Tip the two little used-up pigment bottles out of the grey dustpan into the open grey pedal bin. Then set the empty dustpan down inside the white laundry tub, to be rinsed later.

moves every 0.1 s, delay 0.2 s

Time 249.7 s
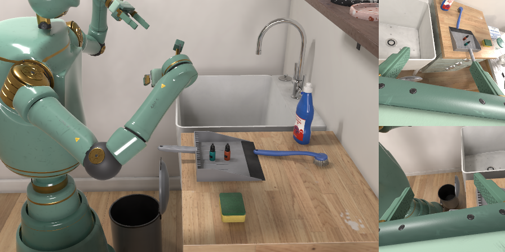C528 R482621552479545587598504522110e447639468 L456609657573557462471476407110e398641707

hold
R503495498499500500500
R507487494497499500500
R513477490495498499500
R518469487493497499500 L499499500
R521463485491496499500
R522462484491497499500
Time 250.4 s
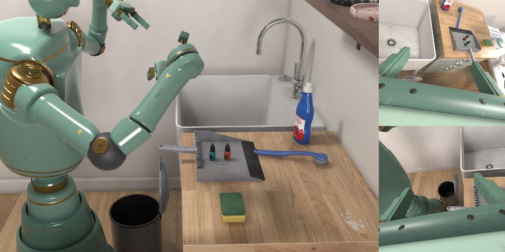C528 R487612548477551583597505524110e452628469 L456609657573557462471476407110e398641707

R519467486492498499500
R515474489494498499500
R509484493496499499500
hold
hold
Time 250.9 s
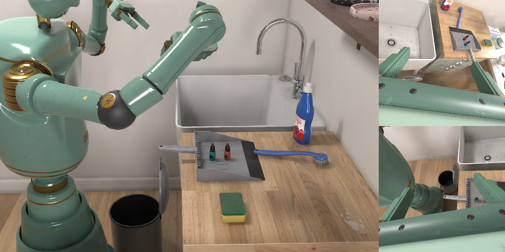C528 R496596541474561574596507528110e458606475 L456609657573557462471476407110e398641707

R500500500500500500500
hold
hold
L500500500
L501500499499500500500
L503501498497500501500
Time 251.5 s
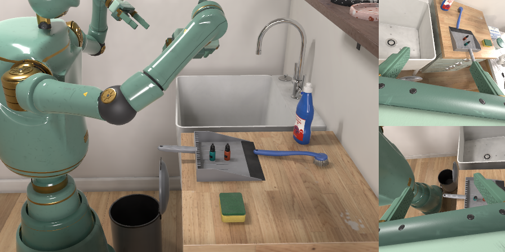C528 R496596541474562574596507528110e458605475 L456609657573557462471476407110e398641707

L505502496495500502500
L508503495493500503500e509507496
L510504493492500503500e513510494
L513505490490501504500e514511492
L515506487488501505500e516511490
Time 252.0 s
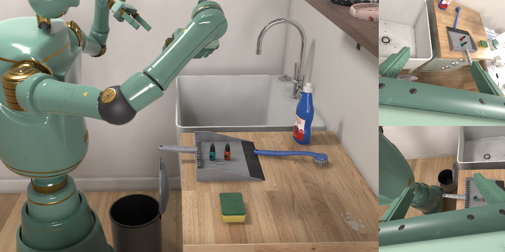C528 R496596541474562574596507528110e458605475 L458610655572556458472468409110e400643706

L517506483488502506500e519511490
L519506479487502507500e523511488
L520506475487503508500e525511486
L521507469486503509500e528511482
L521507463487504510500
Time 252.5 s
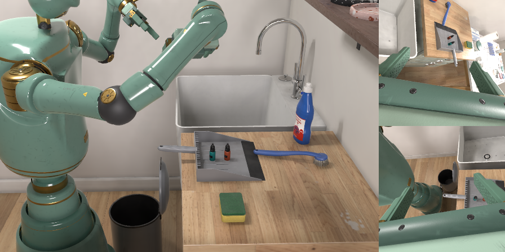C528 R496596541474562574596507528110e458605475 L468613646563553443474445421110e412650699

L521506457488505511500
L520506450489506512500
L518506444491507512500
L514506438494507512500e538497471
L509507433496508513500e537493470
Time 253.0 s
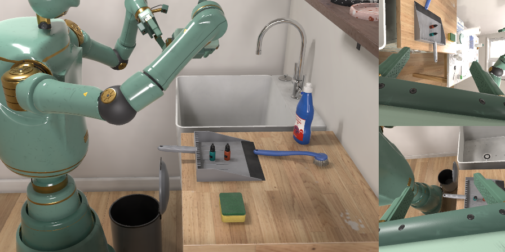C528 R496596541474562574596507528110e458605475 L479617623545551427481425436110e430652687

L503508430499508512500e537489469
L498510428502507511500e536485467
L493513428505506510500e534481465
L487516430507506509500e531478464
L483521433510505507500e529475464
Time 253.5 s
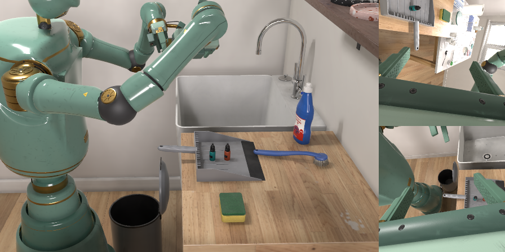C528 R496597541474562574596507528110e458605475 L481621590524557422489421439110e446647673

L481526438513503505500e526472464
L480531445515502503500e522469464
L481536454516501501500e518468466
L483540464517499498500e514468467
R499499500 L488541473517498496500e511468468
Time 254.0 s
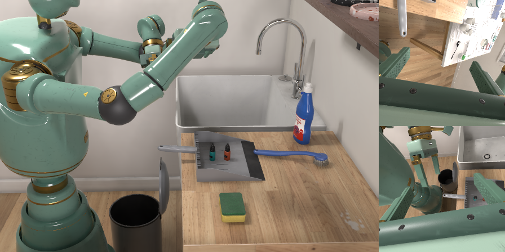C528 R496596541474562574596507528110e458605475 L473634556511575435493435424110e461633653

L494541482517497493500e508468469
L499541491517496492500e505469471
L505538498516495490500e502469473
L510534504515495489500e500471475
L515530509513495488500e498473476
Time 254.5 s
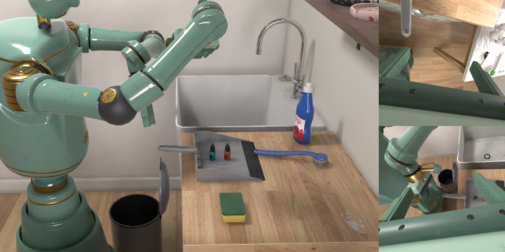C528 R496596541474562574596507528110e458605475 L469659543524591465493466406110e467613633

L518525512512495488500e497475479
L520519515511495488500e496478481
L521514516510496489500e496482484
L521510515508496490500e496485487
L519507514506497491500e496487489
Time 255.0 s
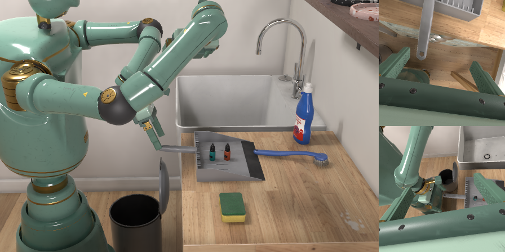C528 R496596541474562574596507528110e458605475 L478672548544589487497487401110e465603624

L516503512505497492500e496488490
L512502509504498494500e497492492
L508501506503499496500e498495495
L505499504502499497500e498496495
hold
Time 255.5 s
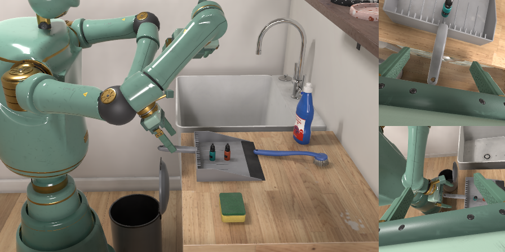C528 R496596541474562574596507528110e458605475 L488676555558581500501499400110e463596618

hold
hold
L500501500500501500479
L505509501500502500500
L510518503499502500460
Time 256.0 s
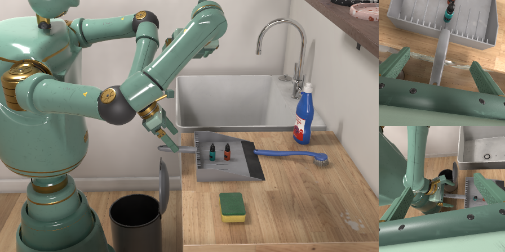C528 R496596541474562574596507528110e458605475 L489676556560580502502500400110e463595617

L514524503499502500471
L515527503500502500479
L513524502
L510519501500500500497
L506511500
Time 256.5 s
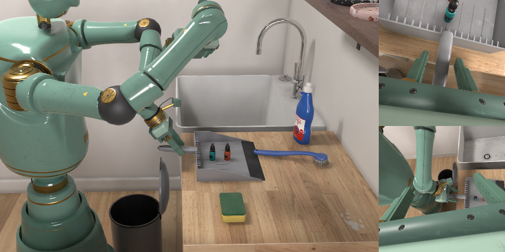C528 R496596541474562574596507528110e458605475 L495685557560580499499500400047e464603619

L503506500
hold
hold
L499500500500500500460
L499500500500500500460
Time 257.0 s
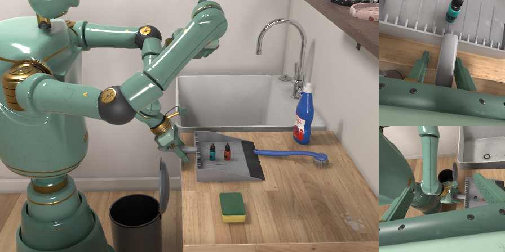C528 R496596541474562574596507528110e458605475 L498691557560580499499500400044e465608618

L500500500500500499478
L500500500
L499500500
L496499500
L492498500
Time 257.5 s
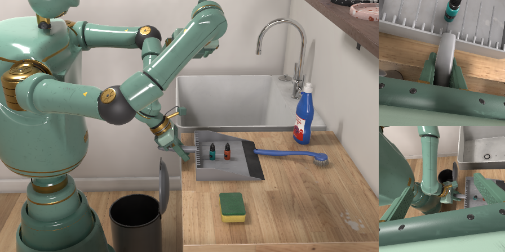C528 R496596541474562574596507528110e458605475 L498691557560580500499501400022e465608618

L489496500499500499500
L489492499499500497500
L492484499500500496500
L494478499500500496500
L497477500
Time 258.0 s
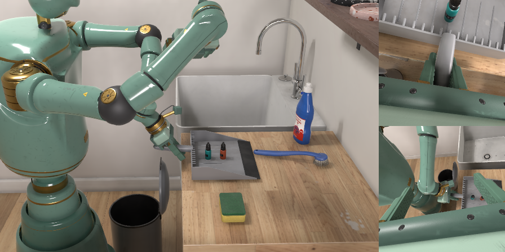C528 R496596541474562574596507528110e458605475 L494690557561579499499500400022e465607618

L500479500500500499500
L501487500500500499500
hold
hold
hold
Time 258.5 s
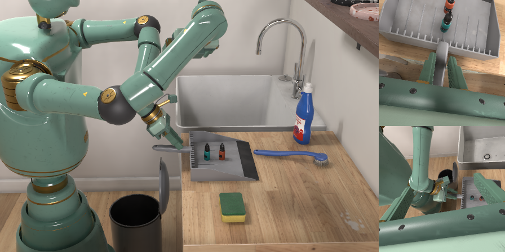C528 R496596541474562574596507528110e458605475 L493680557564577499499500400023e464599618

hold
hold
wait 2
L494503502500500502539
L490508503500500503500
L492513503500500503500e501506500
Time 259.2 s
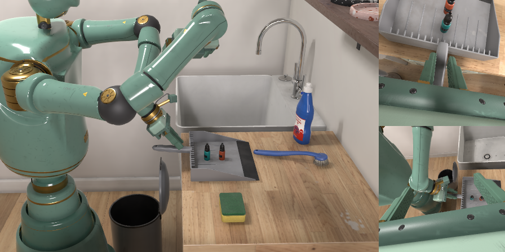C528 R496596541474562574596507528110e458605475 L493680557564577499499500400021e464599619

L498517502501500503487e501509498
L504518501e501512498
L507516501500500501496
L506512501
L504507500
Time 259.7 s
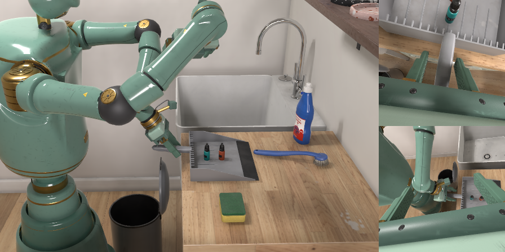C528 R496596541474562574596507528110e458605475 L491687558560580500499501400048e464603618

hold
hold
L499499500500500500460
L499499501500500500460
L500500501500500500478
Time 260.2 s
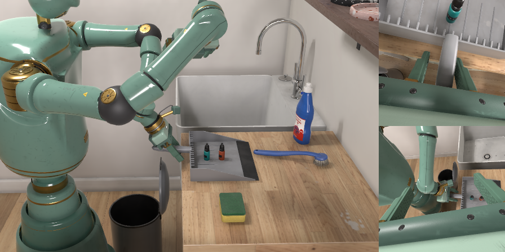C528 R496596541474562574596507528110e458605475 L493691558560580499498500400029e465606618

L500500500
hold
L498499500
L497498500
L496495500499500499500
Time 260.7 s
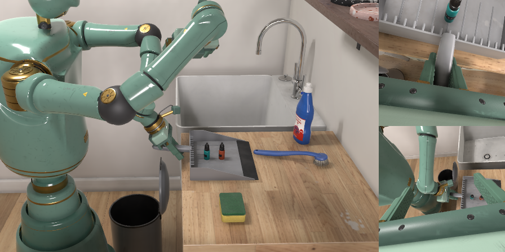C528 R496596541474562574596507528110e458605475 L493691558560580500498501400022e465606618

L495492500499500497500
L497485500500500496500
L498478499500500496500
L500475499500500496500
L500478500
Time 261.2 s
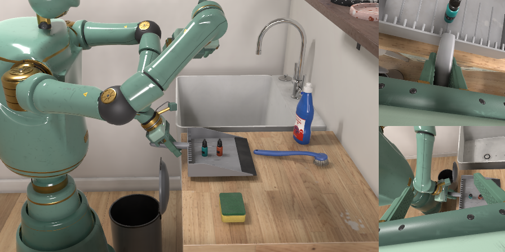C528 R496596541474562574596507528110e458605475 L492687558562579499498500400022e464604618

L500485500
hold
hold
L500499500500500498500
hold
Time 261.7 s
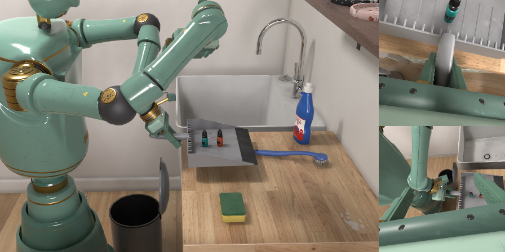C528 R496596541474562574596507528110e458605475 L492679558563577499499500400022e464598619

hold
L499499500500500498500
hold
L501497503
L505495509
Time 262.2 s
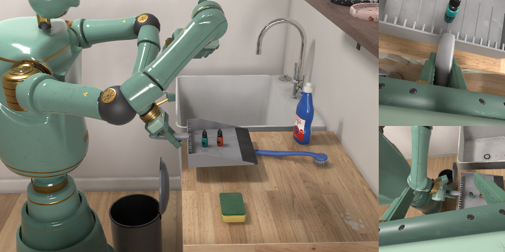C528 R496596541474562574596507528110e458605475 L492680558564577499499500400022e464598619

L512491519500501498500
L520488531500502498500
L524486541500502498500e500485542
L526486547500501498500e498488548
L526487549500501498500e495490549
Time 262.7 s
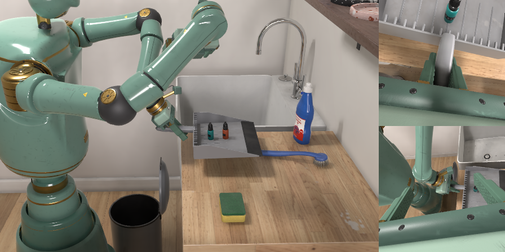C528 R496596541474562574596507528110e458605475 L499675570564577497495500400022e465594632

L524490550500501498500e492492548
L523490552500501497500e489493546
L520494554501501497500e486497547
L518495554e484499545
L515497555500500498500e481501544
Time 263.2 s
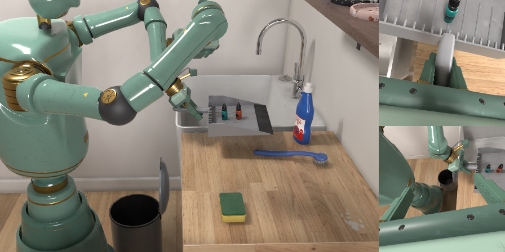C528 R496596541474562574596507528110e458606475 L511671594565576494492500400022e461591654

L511500556500501498500e477508547
L506502557500501497500e473520551
L501503558501500497500e468524551
L495504558e463524548
L488505555500500498500e459523543
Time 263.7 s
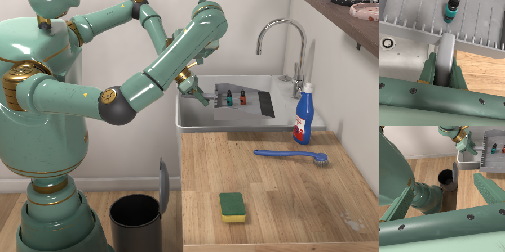C528 R496596541474562574596507528110e458606475 L518671623566575492489500401022e450595680

L480507553500500498500e454521540
L473505550501500497500e448521536
L466505546e445520531
L461503541e441517526
L456505537
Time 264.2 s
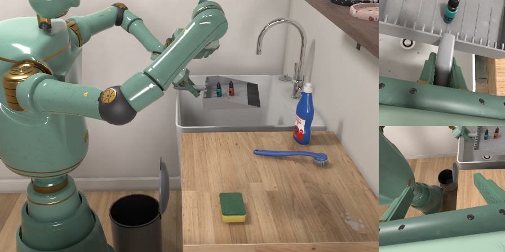C528 R496596541474562574596507528110e458605475 L507675654568573492487500401022e421608706

L454503533500500499500
L451503529
L449503526
L448503524500500499500
L448503522e430507489
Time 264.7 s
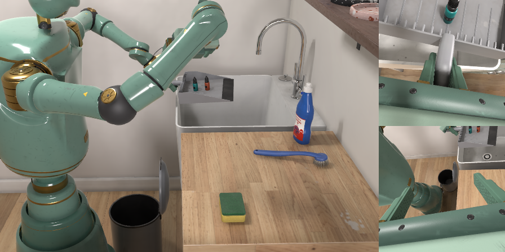C528 R496596541474562574596507528110e458605475 L485677670568573491487500401022e393614713

L447504520500500499500e431501482
L446504519501501499500e437492477
L445506518e446480475
L446507518500501500500e457470475
L447508517500503500500e473458479
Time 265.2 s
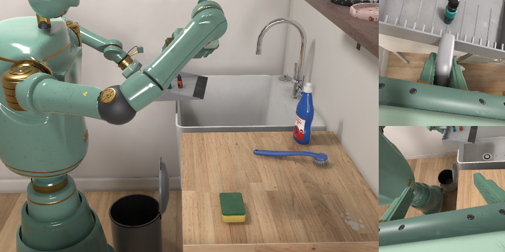C528 R496596541474562574596507528110e458605475 L457680681568572490484501401022e356615706

L453508516501503500500e495450488
L463507513501502500500e519446501
L472507511501502500500e539450508
L473509513502501500500e543459509
L467514512501504501500e535477508
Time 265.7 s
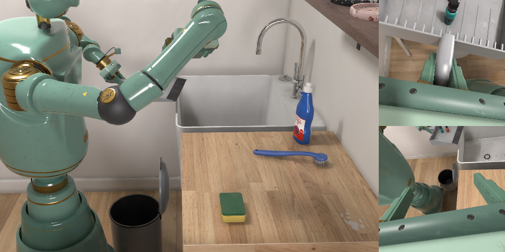C528 R496596541474562574596507528110e458605475 L433685688568572485479500402022e347592698

L460519513500507501500e524494508
L455526515500508501500e521508512
L457533516500509501500e517521515
R500500500 L463539515500510501500e516532517
L469544514500511502500e518540517
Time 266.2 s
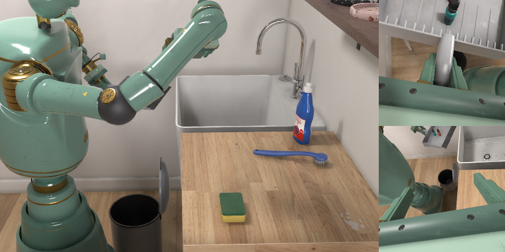C528 R496596541474562574596507528110e458605475 L413696696565573480469501405022e364582703

L474548512501510502500e524546516
L478551509502510501500e534552514
L481553506502509501500e541558510
L483554503502508502500
L483555499502506502500e520562495
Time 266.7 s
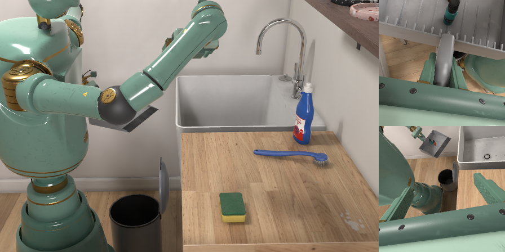C528 R496596541474562574596507528110e458605475 L398721702558575468451501413022e377605712

L484554497502505501500e512560488
L480555495501503502500e503560482
L483554494501502502500
L481553492502500502500
L481552491
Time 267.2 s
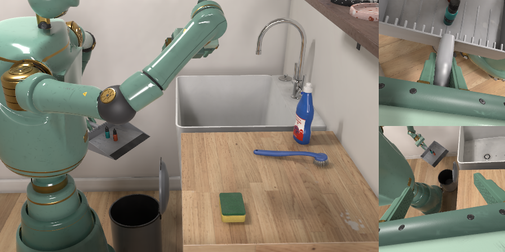C528 R496596541474562574596507528110e458605475 L387753701550579465443500418022e386644706

L482546491502499501500
L484538491
L491527494503498503500
L499517496505498505500
L507512498507498508500
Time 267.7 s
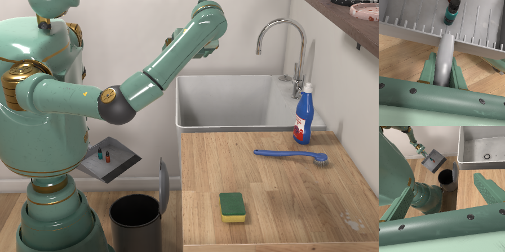C528 R496596541474562574596507528110e458605475 L378775696548581467443500418022e377665690

L508511496508499512500
L511509493509499514500
L513507492510499515500
L514505491510499514500e520485512
L516503490509499513500e515488509
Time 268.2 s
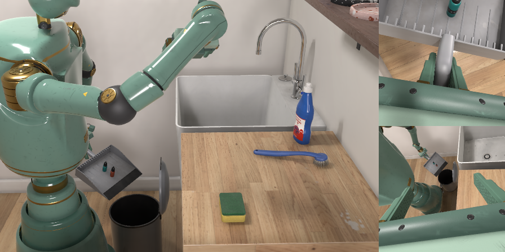C528 R496596541474562574596507528110e458605475 L382782694525596485444501417022e390661696

L515501489506499510500e515493504
L510500491503499507500e514497501
L505499494501500503500e509499500
Le503499500
hold
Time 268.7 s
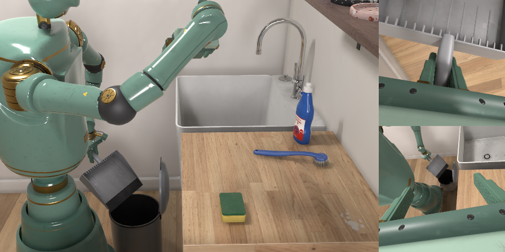C528 R496596541474562574596507528110e458605475 L387783690507600496444501417021e397657697

hold
hold
hold
L501497499
L501490499498501498500
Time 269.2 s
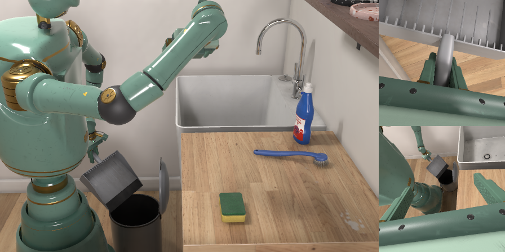C528 R496596541474562574596507528110e458605475 L388783690507600496444501417022e398657697

L502481499496502495500
L503466498494503492500
L505454497492505489500
L508447497490505488500
L509444497490505489500
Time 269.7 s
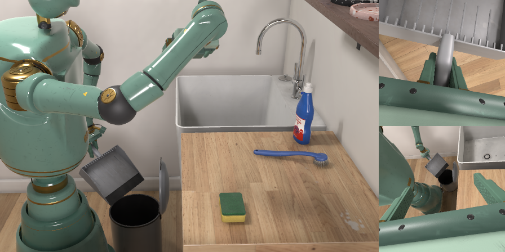C528 R496596541474562574596507528110e458605475 L389770689517598487440500420022e394645705

L510443497491504489500
L511443496491504490500
L513444496492504490500
L514444497492503490500
L516444497492502490500
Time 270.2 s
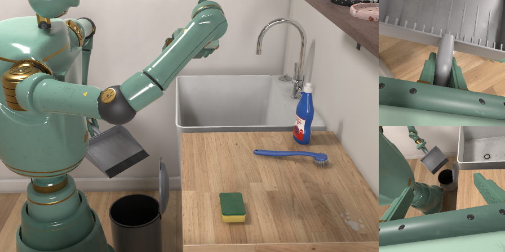C528 R496596541474562574596507528110e458605475 L393743688531591471434498425022e388624712

L518444497492501491500
L520445498493501491500e487455494
L523446498494500491500e489457491
L527448499494498492500e492459489
L530450499495497492500e495462488
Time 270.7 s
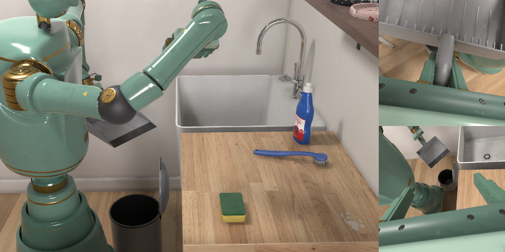C528 R496596541474562574596507528110e458605475 L404711687545579459432501426022e378594711

L534453499496495493500e495466487
L539457500496492493500e495471487
L544463501497490494500e495478489
L548469502499488495500e494484491
L552475502500486497500e492493495
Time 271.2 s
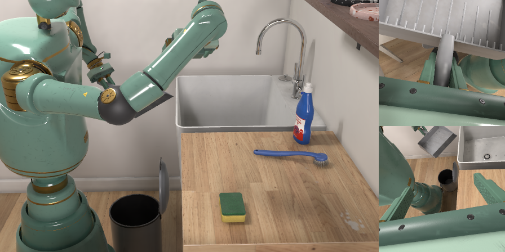C528 R496596541474562574596507528110e458605475 L420689687557572460441502420022e376579705

L552481502500484498500e489504500
L540488502500487498500e489511503
L526494501500491498500e489514504
L520497501499493499500e488518505
L519497500499493499500e483524506
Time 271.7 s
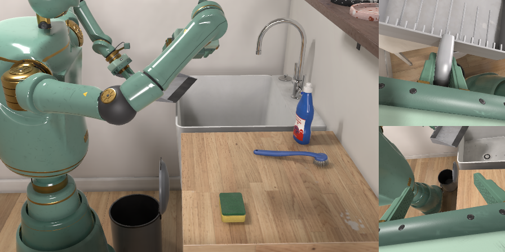C528 R496597541474562574596507528110e458605475 L444680688565572477462504407022e372576703

L518497500500493499500e474537505
L520499497499492501500e474550506
L529499500500488501500e484555509
L535497500500487500500e504545511
L535499498499487502500e523531512
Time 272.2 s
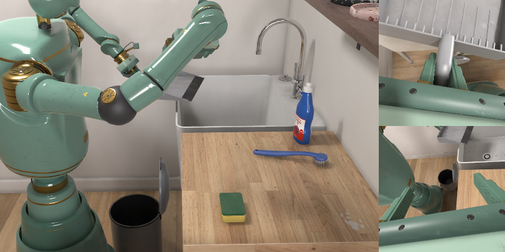C528 R496596541474562574596507528110e458605475 L455679688565574486475503403022e362591706

L540499496499485503500e540526512
L543500494498484504500e548521512
L543501493498483504500e554519508
L541499492497484504500
L538500490496484504500
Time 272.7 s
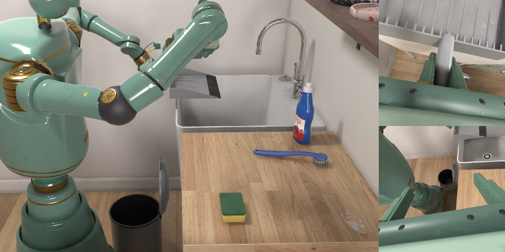C528 R496596541474562574596507528110e458605475 L479678686560580506508502400022e383611713

L538499489496483504500
L537500489496483504500
L536499488495484504500
L535498488495484503500e548505484
L534498488496484503500e545502482
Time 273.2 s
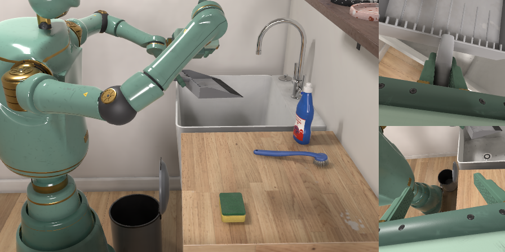C528 R496596541474562574596507528110e458605475 L497679682548586517537498407022e406616711

L533498487496483503500e544501479
L531498486495483503500
L531497487495484502500
L530496488496484502500
L530496488496483503500
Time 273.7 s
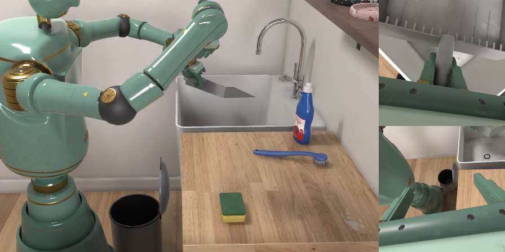C528 R496596541474562574596507528110e458605475 L515678675534592522565494425022e431618700

L530496487496483503500
L530496487496483502500
L529496488497483502500
L527496489497483502500
L522496490498486502500
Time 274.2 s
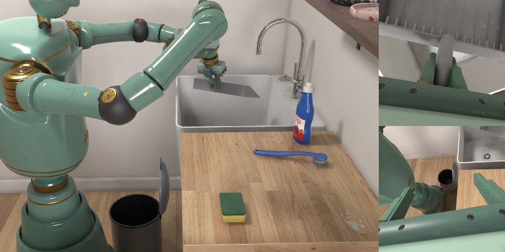C528 R496596541474562574596507528110e458605475 L531676668519596522587495451022e450618683

L515496493499491501500
L508497497500496500500
hold
hold
hold
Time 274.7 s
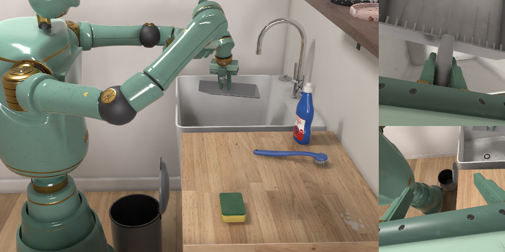C528 R496596541474562574596507528110e458605475 L540674664511597521595496468022e461618662

L500499500501500500500
R499501500 L500500500
R500505500e501504499 L500504500502500500500e503504498
R500510500e501509497 L500510500e503509502
R500516499e502514495 L500515500501500501500e503514506
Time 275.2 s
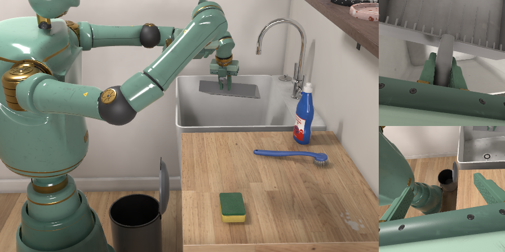C528 R496597541474562574596507528110e458606475 L540675665511597522595497468022e462618661

R500520499e503519494 L500519501e503518510
R500524500500500501500e504523495 L500523500e503521511
R500524500e504523495 L500523500e502521511
R500521500e504521495 L500520500e502519510
R499519500e504521496 L500519499e503518510
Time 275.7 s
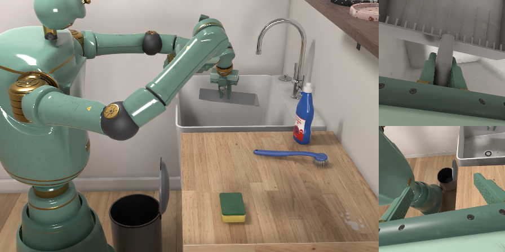C528 R497608541473562574596508528110e459614472 L540686665509597522595498468022e463626665

R499519500e504522496 L500519500e503519510
R500521500e504523495 L500520500e503520510
R499519500e505522496 L499518500e503519510
R499518500e505522496 L499517500e503518509
R499517499e505521496 L500516500e503517509
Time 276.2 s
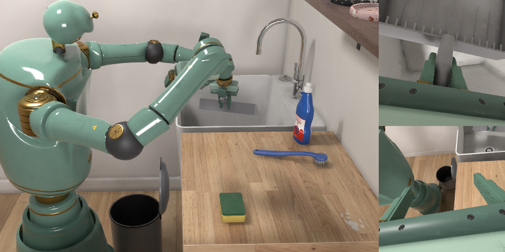C528 R497619541473562574596508528110e461626470 L540698665509597522595498468022e464637670

R499520499e505523496 L500519500e504519509
R500520500e506523496 L500519500e503520509
R499519500e506522497 L500517500e503519509
R498519500e505522496 L499518500e503519508
R499517500e505521496 L499516500e503518508
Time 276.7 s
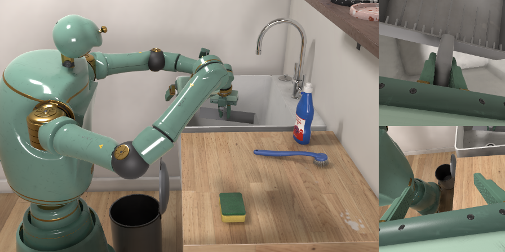C528 R498631541473562574596508528110e464641467 L541709665510597522595498468022e466649676

R500518500e506521497 L499517500e504519508
R499519500e506522496 L499518500e504519508
R498519500e506523496 L499518500e504520508
R498518499e506523496 L500517500e504519508
R499518499e507523497 L500517499e504520508
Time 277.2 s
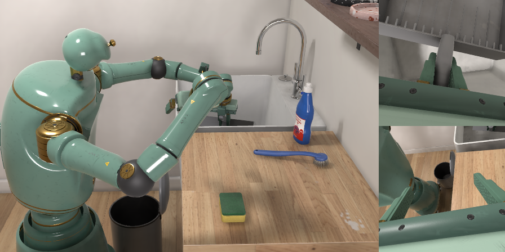C528 R497641541473562574596508528110e467650466 L540719665510597522595498468022e467658680

R499520500e507524496 L499519500e504522508
R498519500e507524496 L499518500e503522508
R497517500e507523497 L499516500e503520508
R497514500e507520497 L499512500e503518508
R498510500500500499500e506516498 L499508500e502515507
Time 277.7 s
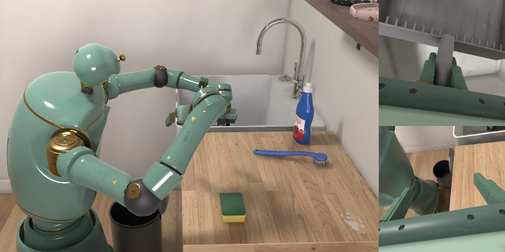C528 R497651541473562574596508528110e470663464 L540729665510597522595498468022e469669685

R498504500e504509499 Le501509505
R497500499
hold
hold
hold
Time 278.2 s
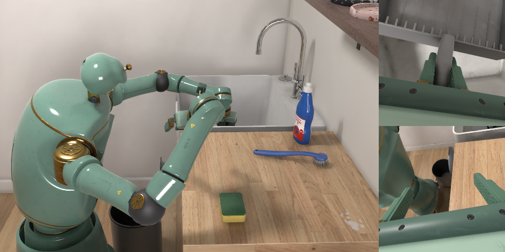C528 R496654541474562574596507528110e473669463 L540732665510597522595498468022e470676688

hold
L499499500501501499500
L499504497
L499514492501501500500e503500496
L499525487501501500500e507498492
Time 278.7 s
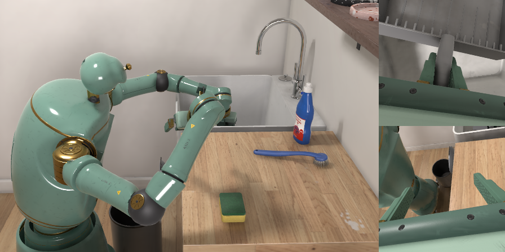C528 R496655541474562574596507528110e472669462 L540733664510597522594497467022e470676688

L498532485501502500500e508498490
L497538484501501500500e510498487
R499499500 L496540486502499500500e513496484
L496541489500498499500e512496484
L496539495498496500500e511495483
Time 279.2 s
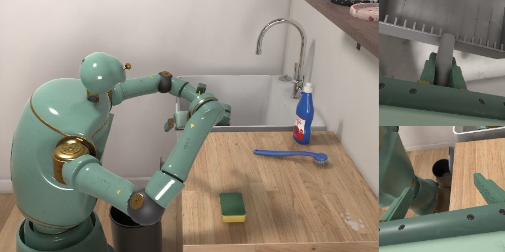C528 R496655541474562574596507528110e472669462 L539751657510596525594499466022e476675680

L498533501498495500500e512494480
L501528506498494501500e512495478
L505520510498493500500e511497479
L507512511499494500500e509499482
L506506509499495500500e507500486
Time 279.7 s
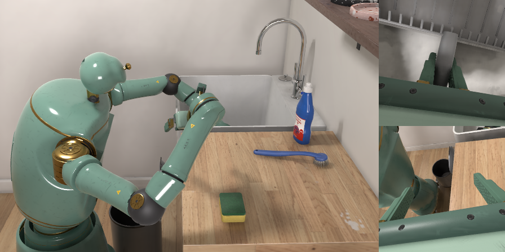C528 R496655541474562574596507528110e472669463 L539768658507596526596500473022e481673671

L505504507499497500500e504501491
hold
hold
hold
hold
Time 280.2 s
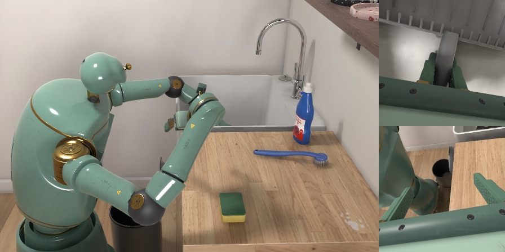C528 R496655541474562574596507528110e472669462 L542771662505596526598500480022e485673664

hold
hold
L499498499
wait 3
L499501500
L499504500
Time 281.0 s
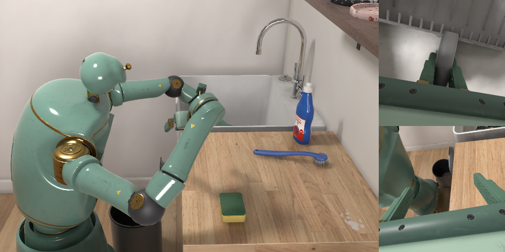C528 R496655541474562574596507528110e472669462 L541771662505596526598500479022e484673664

L499505500e498508503
L499506500e497510505
L499500500e501498499
L499499500499500500500e502495498
hold
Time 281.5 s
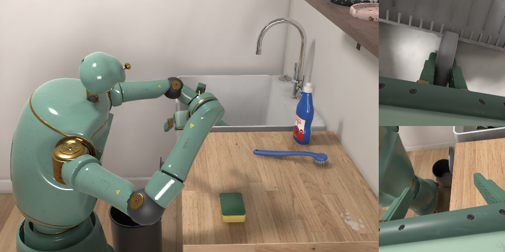C528 R496654541474562574596507528110e472669462 L542771662505596526598500479022e484675665

hold
hold
hold
L500499500500500500528
hold
hold
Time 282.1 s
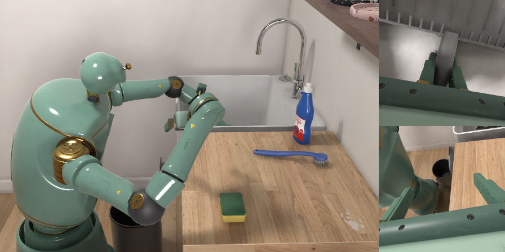C528 R496655541474562574596507528110e472669462 L541771662505597525598500479026e484673664

hold
L499488500e498493506
L499467500e493482516
L500450500e489475522
L500443500e488476522
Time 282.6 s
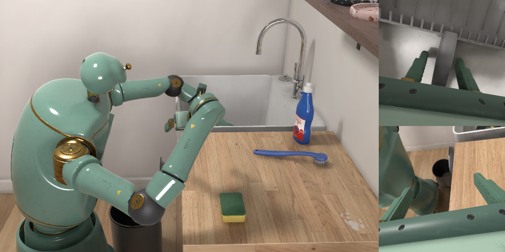C528 R496655541474562574596507528110e472669462 L541768662505597526598500479050e484672665

L500443501e487478520
L501442501e488482517
L500441500e489480512
L500442500499500501500
L501442499
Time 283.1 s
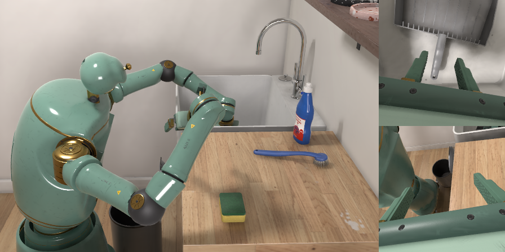C528 R496655541474562574596507528110e472669462 L542738662506596526598499479050e478660676

L500442499
L500443499
L500445500500500500500
L500453500
L500463500
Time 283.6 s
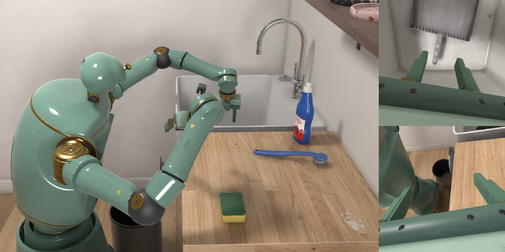C528 R496655541474562574596507528110e472669462 L542707662505597525598500480050e473646677

L500476500e499494497
L499489500
L499498501
hold
hold
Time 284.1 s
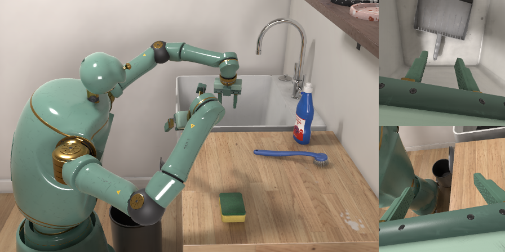C528 R496655541474562574596507528110e472669462 L541694662505597525598500480050e471639675

hold
hold
hold
hold
hold
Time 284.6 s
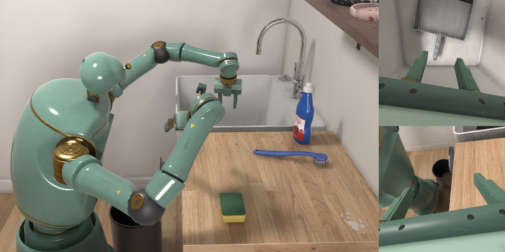C528 R496655541474562574596507528110e472669462 L542694662505597525598500480050e471639675

hold
hold
hold
hold
hold
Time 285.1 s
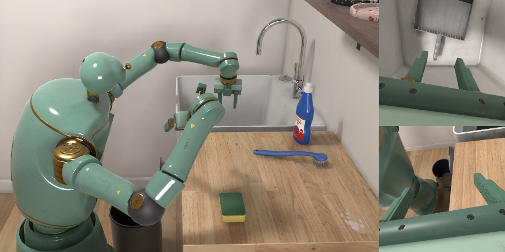C528 R496655541474562574596507528110e472669462 L542694662505597525598500480050e471639675

done
